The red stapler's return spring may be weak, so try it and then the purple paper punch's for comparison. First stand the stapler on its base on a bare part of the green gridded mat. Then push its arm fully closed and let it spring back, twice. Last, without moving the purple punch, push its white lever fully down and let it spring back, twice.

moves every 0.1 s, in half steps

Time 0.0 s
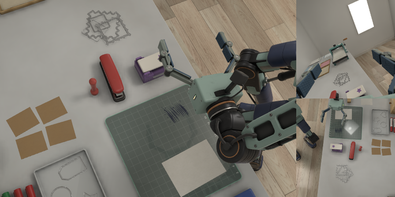C567 R535688367470507595594515529138e615623326

R500500500500500500479
R487510498497500498500
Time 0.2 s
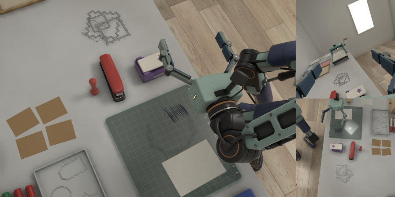C567 R535688367470507595594515529136e614623326

R469528494490498493461
R448548489484496488500
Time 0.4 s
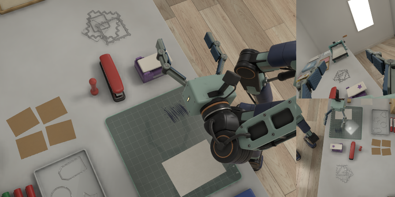C567 R530692367469513594595513529106e612624326

R432560481478496486463
R421568478475494483500
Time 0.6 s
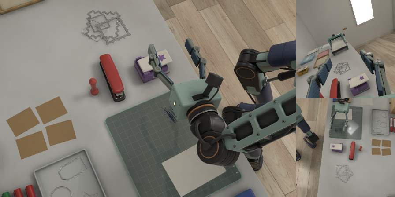C567 R522699364469522592595510529078e607627327

R419572478475494483471
R419572478475494483500
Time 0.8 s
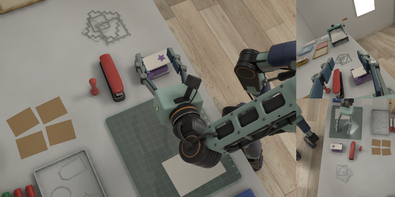C567 R513707362469532590595507530065e600630328

R419574478473492482500
R419574481472492484500
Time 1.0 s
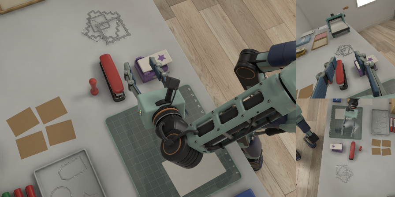C567 R504715360470543585595503532056e593635331

R420574487472492484500
R430566492478494486500
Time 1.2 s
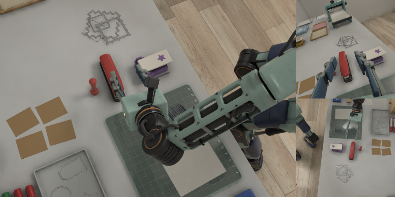C567 R496723358471552580594501533056e585640334

R444554501486496492500
R466534502
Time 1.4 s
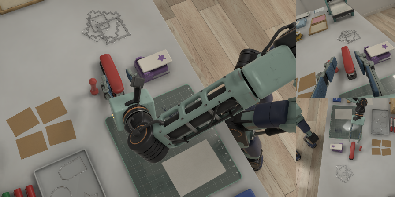C567 R491728359472555578594500534056e580645337

R487514500
hold
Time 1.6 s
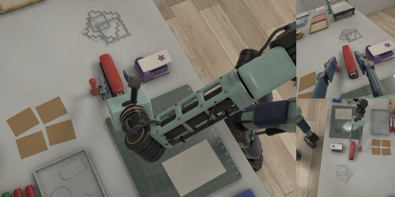C567 R490729359472556578594500534056e579647337

R500500500
hold
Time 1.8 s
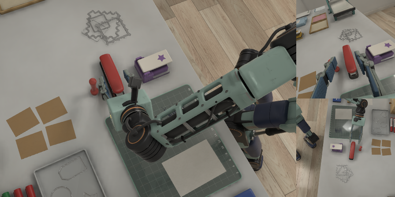C567 R490729359471556578594500535056e579647337

R502510507500496500500
R508526516500494500500
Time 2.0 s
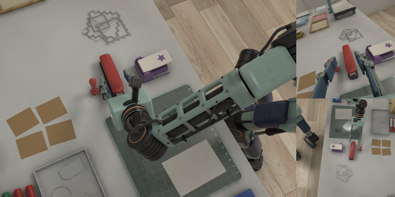C567 R490730360470556577593500536056e579646337

R506540522500494500500
R499548522
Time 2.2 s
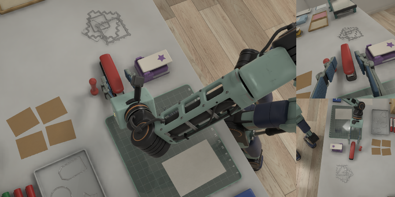C567 R491735362468556577592500538056e579646337

R496550519
R494550518
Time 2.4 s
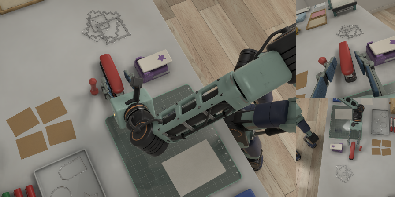C567 R490739364468556577593500538056e578649337

R492546517
R494540515
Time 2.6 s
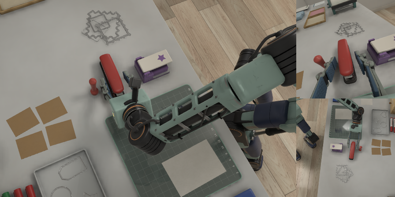C567 R489746366469556577593500538056e576653337

R497526510
R498510503
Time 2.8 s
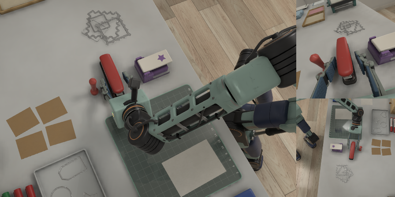C567 R489748367468556577593500538056e576655337

hold
R500500500498498499460
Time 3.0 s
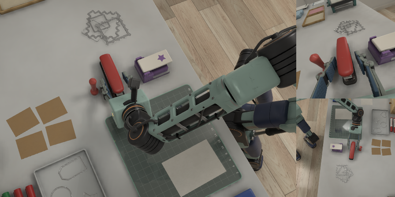C567 R489748367468556577592500538056e575655337

R500500500500498500460
R500498500500500500460
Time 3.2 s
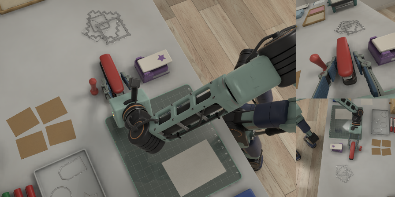C567 R489748367468556577592500539041e576654337

R500500500500500500460
R502500501500500500465
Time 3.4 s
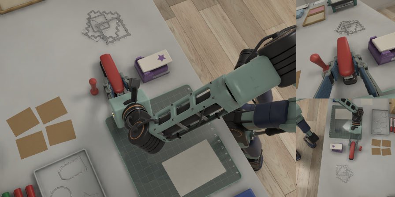C567 R489748367468556576592500539034e576654337

hold
hold
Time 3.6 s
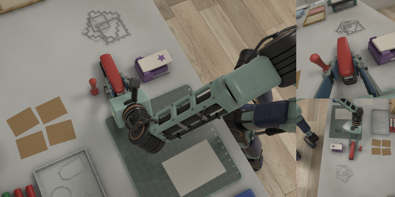C567 R489748367468556576592500539034e576654337

R500492500
R500478500
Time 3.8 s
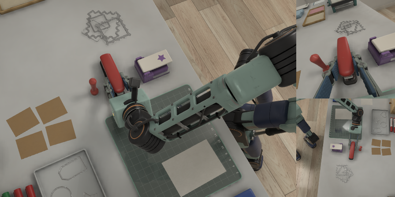C567 R489747367468556576592500539034e576654337

R502460497
R506446492
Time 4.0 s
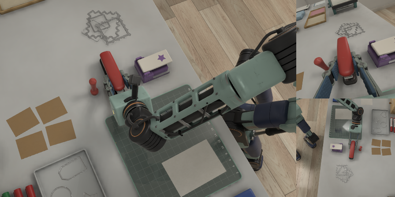C567 R489742366468556576592500539034e577651338

R510442487
R512446484e520468493
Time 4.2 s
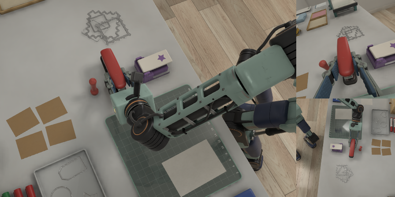C567 R490736365468556576592500539034e578646338

R508464489
R504484495
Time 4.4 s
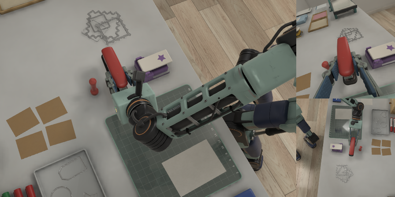C567 R491733364468556576592500539034e580643337

hold
hold
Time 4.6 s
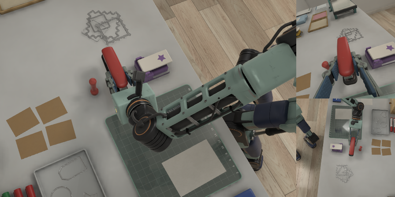C567 R491733364468556576592500539034e580643337

R504500498
R512496487500492500500
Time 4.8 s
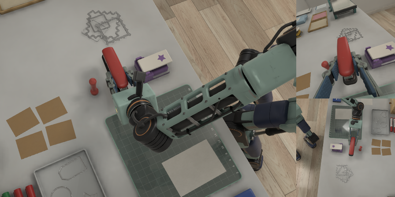C567 R492733364468556576592500539034e581643337

R523492473500482500500
R535488457502474501500
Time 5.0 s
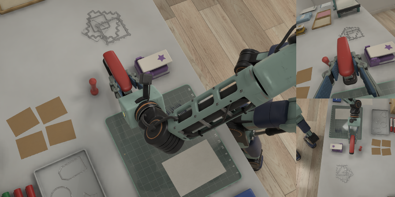C567 R495732360461556573588500547034e584639335

R545490447502470501500
R549494442500468500500
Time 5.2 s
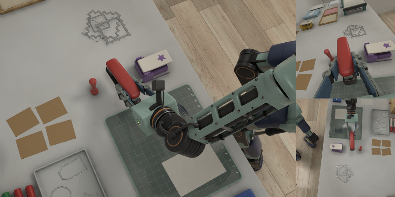C567 R500731353452556568582500558034e591634333

R552498441501466498500
R552504441501466498500
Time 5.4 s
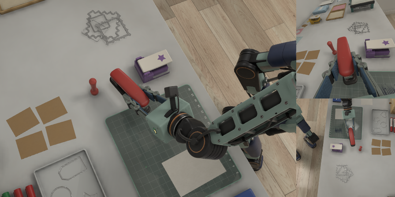C567 R506732347443556561573500568034e598630330

R551510439500466500500
R549516442500468500500
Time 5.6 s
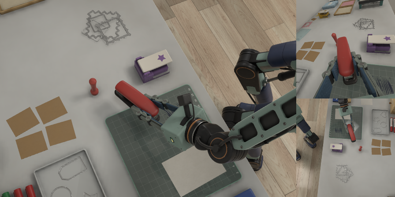C567 R511733340436556553563500577034e605627328

R547524445500468500500
R540536450500468500500e557510468
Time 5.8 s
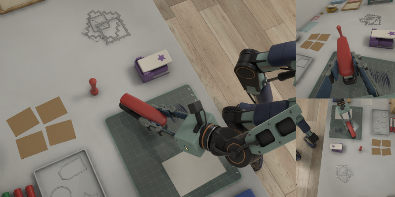C567 R516736334430556544553500585034e611626326

R532544461502470501500e551524463
R521544476502480501500e531530469
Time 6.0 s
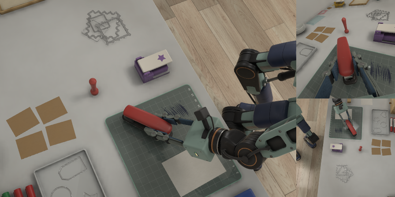C567 R519741331425556537544500590034e616628322

R511538488500492500500
R504530495
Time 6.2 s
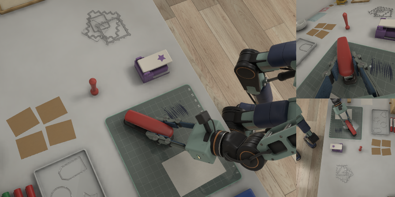C567 R520745330425556535543500591034e618632319

R502522497500498500518
hold
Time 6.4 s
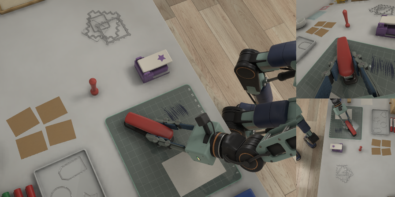C567 R520747329425556535542500591039e618634318

hold
R500500500
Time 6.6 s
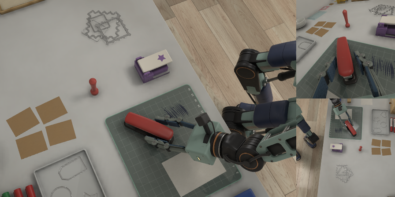C567 R520747330425556535542500591052e618634318

R500496500
R500474500
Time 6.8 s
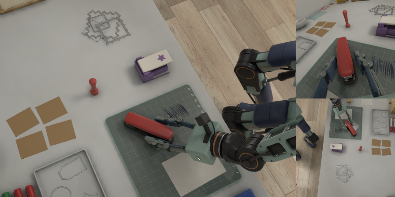C567 R520746330425556535542500591052e618634318

R500448500
R500436500
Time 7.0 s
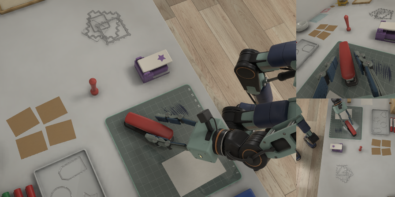C567 R520739329424556535542500591052e619629320

R500442500
R500464500
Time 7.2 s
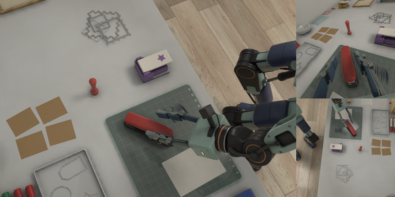C567 R520734329425556534542500591052e619624324

hold
hold
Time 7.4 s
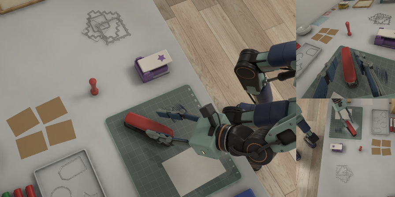C567 R520733330425556535542500591052e619622325

hold
R507500498500500500460
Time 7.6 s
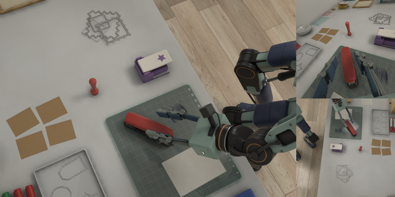C567 R520733330425556535542500591052e619622325

R513500492500500500460
R520500490500500500460
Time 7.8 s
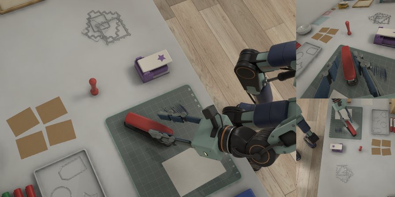C567 R522733328425556535542500591037e620622325

R520500490500500500460
R519506492500500500470
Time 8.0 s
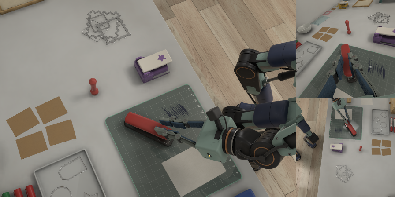C567 R524733328425556535542500591016e621622325

R515512494
R509514494
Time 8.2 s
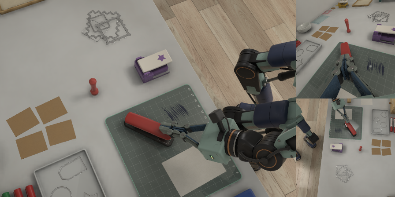C567 R526735327425556535542500591000e622622324

R504514498
R501524498
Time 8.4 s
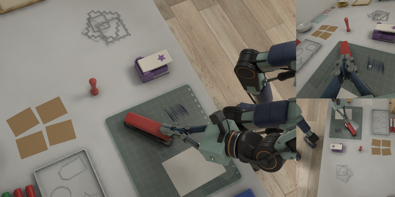C567 R526736327425556535542500591000e622623323

R500534500
R500534500
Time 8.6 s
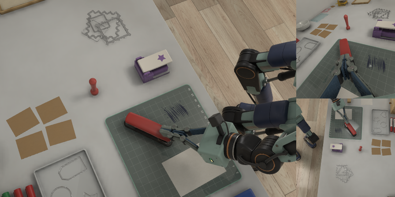C567 R526740326425556535542500591000e622626321

R499532502
R498526503
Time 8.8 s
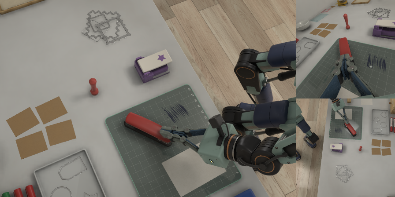C567 R527741326424555535542501591000e622628320

R498532503
hold
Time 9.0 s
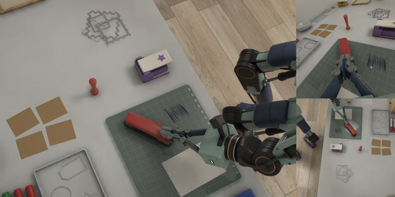C567 R527741326423553535542501591000e622629319

R496530502
R496520502
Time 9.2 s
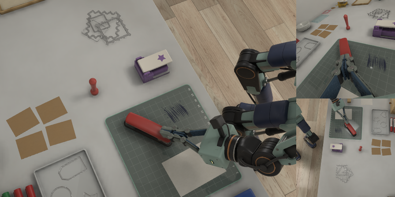C567 R527741326423554535542501591000e622629319

R496508502e496494505
R496492502e500484510
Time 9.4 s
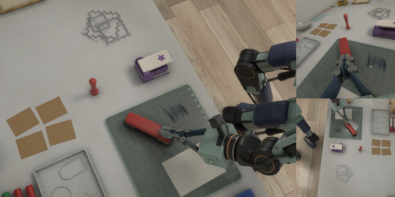C567 R526741326424555535542500591000e622628320

R498476503e501476516
R499470502e502476517
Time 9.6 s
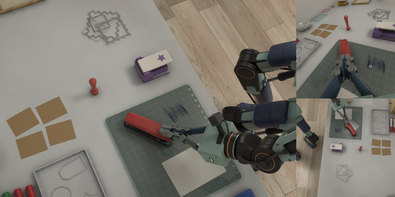C567 R526738327425556534542500591000e622626322

R500478500e502482511
R500488500
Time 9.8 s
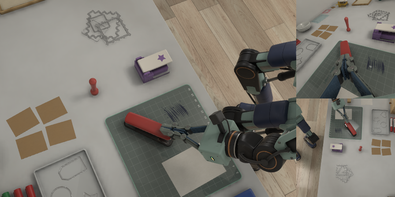C567 R526736327425556534542500591000e622624323

R500498500
R500518500
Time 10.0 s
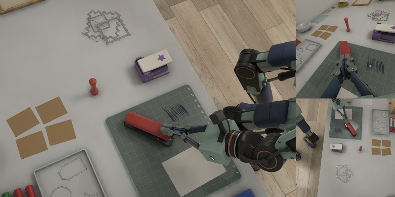C567 R526736327425556535542500591000e622623323

R498534499
R500536500
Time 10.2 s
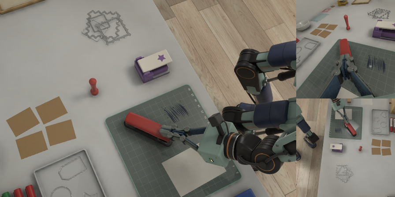C567 R526740326425556535542500591000e622626321

R499532502
R498528503
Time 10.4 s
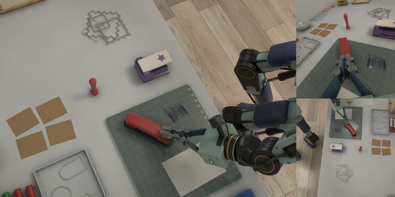C567 R526741326424555535542500591000e622628320

R498532503
hold
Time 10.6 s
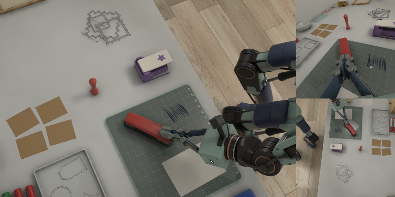C567 R527741326423554535542501591000e622629319

hold
hold
R496520502
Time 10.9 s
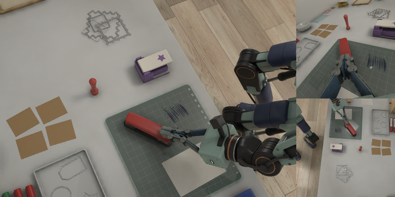C567 R527741326423553535542501591000e622629319

R496504502
R498484503
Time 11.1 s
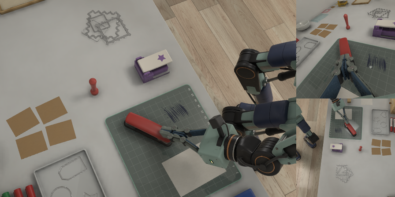C567 R526741326424554535542500591000e622628320

R498462506500502497500
R498450529498506499500
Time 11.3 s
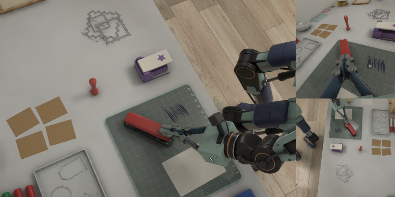C567 R526738327425556535542500591000e622624323

R496452555497512498500
R495460579496518495500
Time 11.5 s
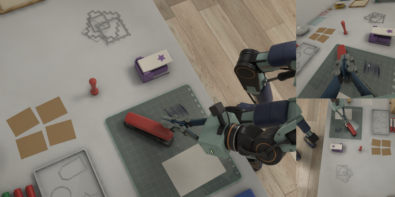C567 R526732333427557537546501589000e621619327

R494470598496520495500e484462541
R493482605496520495500e485472534
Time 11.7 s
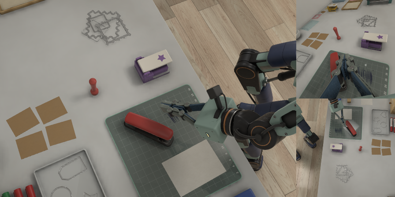C567 R525728343431559541552501585000e619614332

R495492606498520496500
R495500609498520496500
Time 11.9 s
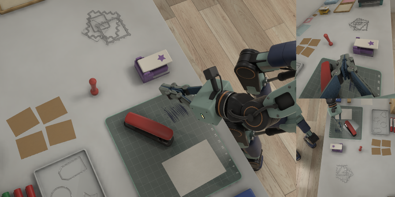C567 R525727352434561544557501582000e617612335

R495506609496520495500
R496514602496520495500
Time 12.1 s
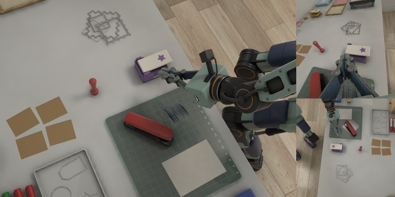C567 R524728367440563549564501577000e614611338

R496520595498518496500
R496524578498512496500
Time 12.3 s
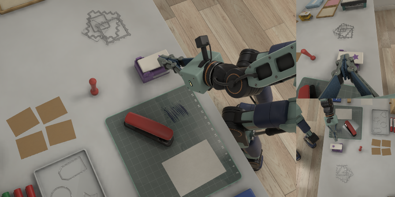C567 R523730377445564553569501572000e610612339

R496522555500506497500
R498514529
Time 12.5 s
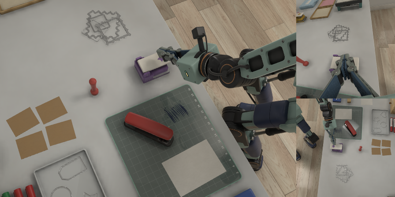C567 R523733384447565554571500570000e607613339

R501506508
hold
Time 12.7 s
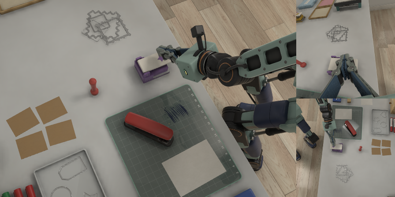C567 R523733385447565554571500570000e607614339

hold
R501514498
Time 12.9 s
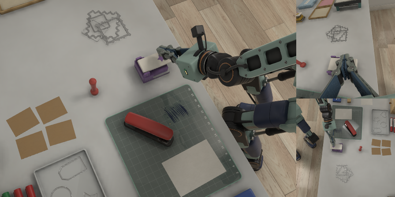C567 R523733385447565554571500570000e607614339

R501528498e496528472
R501534498
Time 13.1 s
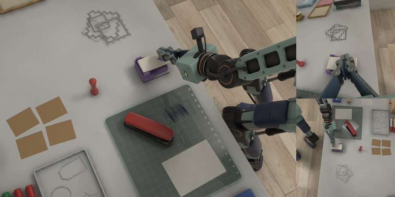C567 R523736385447565554571500570000e606617336

R501530498
R501530498
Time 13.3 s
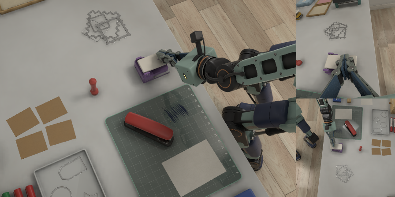C567 R523740385447565554571500570000e605620333

R500528500
R500526500
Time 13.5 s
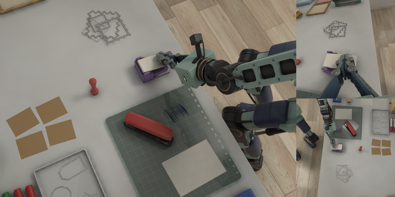C567 R523742385446565554571500570000e605623331

R500522500498500499500
hold
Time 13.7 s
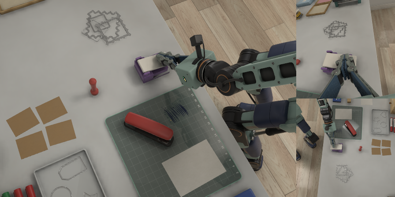C567 R523742385446564555571501570000e605624330

hold
R500510500
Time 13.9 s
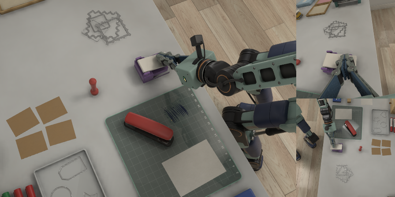C567 R523742385446564555571501570000e605624330

R500498500
R501484498
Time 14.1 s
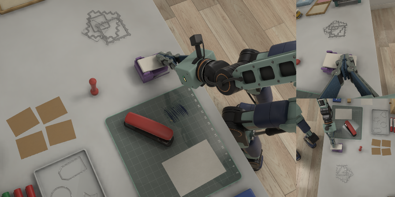C567 R523742385446565554571500570000e605623331

R501476498
R500478500
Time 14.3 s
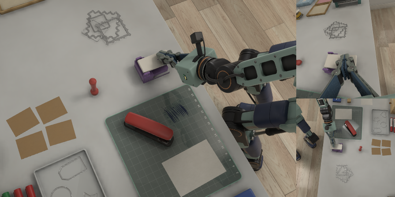C567 R523739385447565554571500570000e606620333

R499478502
hold
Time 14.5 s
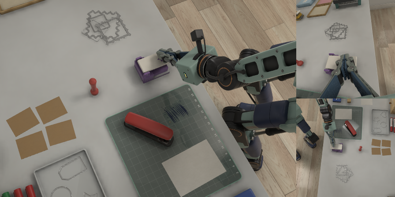C567 R523737385447565554571500570000e606617335

R501500498
R501514498
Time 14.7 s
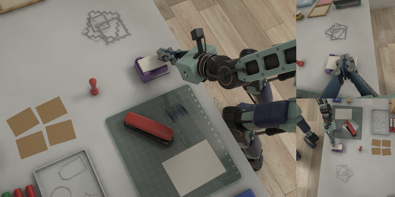C567 R523737385447565554571500570000e606617336

R500526500
R500532500
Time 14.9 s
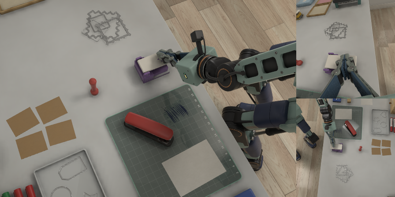C567 R523739385447565554571500570000e605620334

R500530500
R498526499
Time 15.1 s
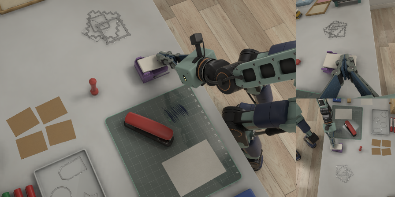C567 R523742385446565554571500570000e605623331

R500522500
R500522500
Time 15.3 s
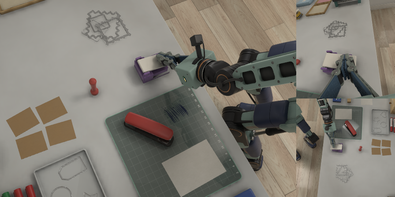C567 R523742385446564555571500570000e605624330

hold
hold
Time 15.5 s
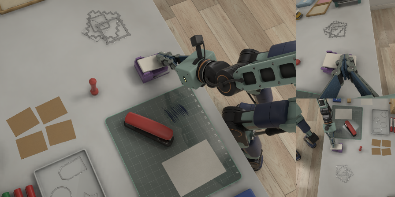C567 R523742385446564555571501570000e605624330

R500510500
R500496500
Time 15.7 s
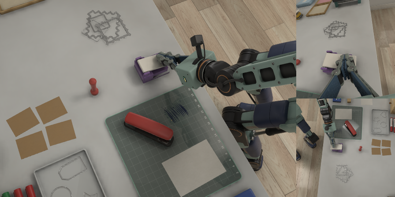C567 R523742385446564555571501570000e605624330

R500478500
R501462498
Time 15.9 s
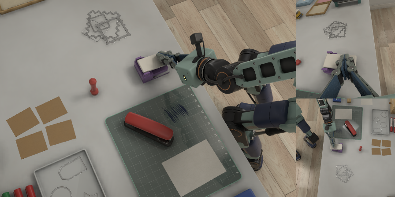C567 R523740385447565554571500570000e605620333

R500450497
R502440497500500500540
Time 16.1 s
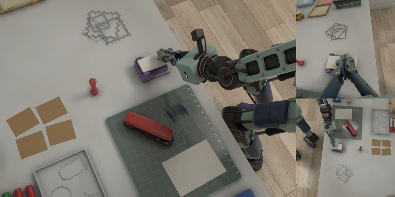C567 R523735384447565554571500570000e607615337

R511432488500500500540
R521428479500500500540
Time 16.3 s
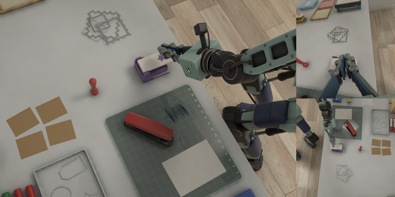C567 R525728383447565554571500570008e610608343

R530436470500500500540
R533448467502502501540
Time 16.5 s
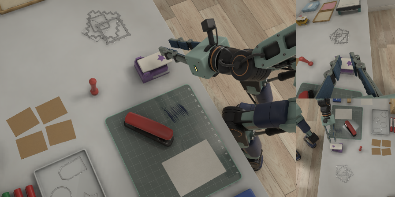C567 R527722381446565553571501571028e615602349

R525462474503502500540
R517474480501500498540
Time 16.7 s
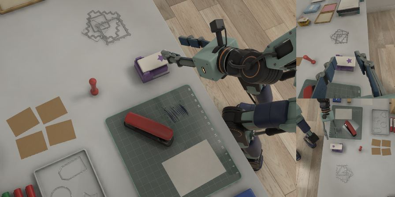C567 R531716377447565554571500570063e618599352

R509486492500500500540
R504496495500500500540
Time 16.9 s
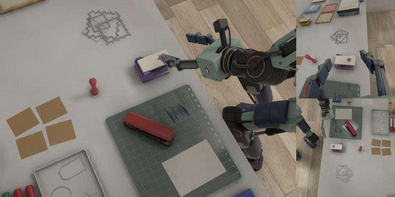C567 R532714376447565554571500570092e620598354

R500502497500500500540e504504491
R500502500500500500532
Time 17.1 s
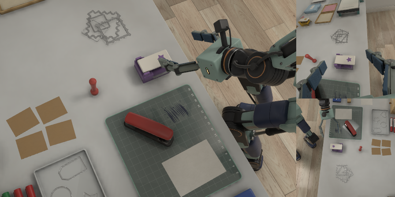C567 R532714376447565554571500570120e620598353

R500500500
hold
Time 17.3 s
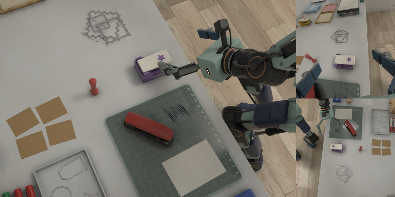C567 R532714376447565554571500570138e620598353

hold
hold
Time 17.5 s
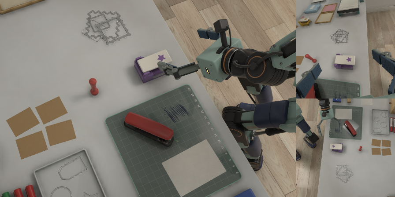C567 R532714376447565554571500570138e620598353

hold
hold
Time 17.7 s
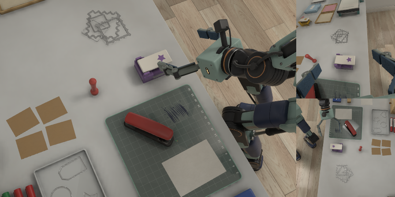C567 R532714376447565554571500570138e620598353

hold
hold
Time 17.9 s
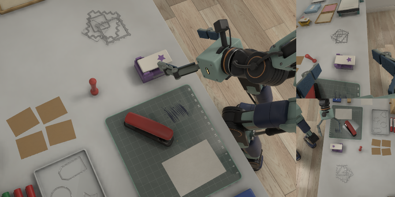C567 R532714376447565554571500570138e620598353

hold
hold
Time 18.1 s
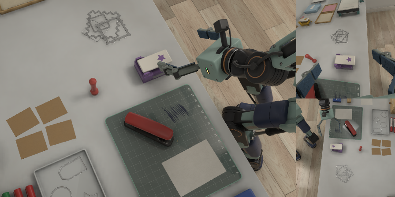C567 R532714376447565554571500570138e620598353

done
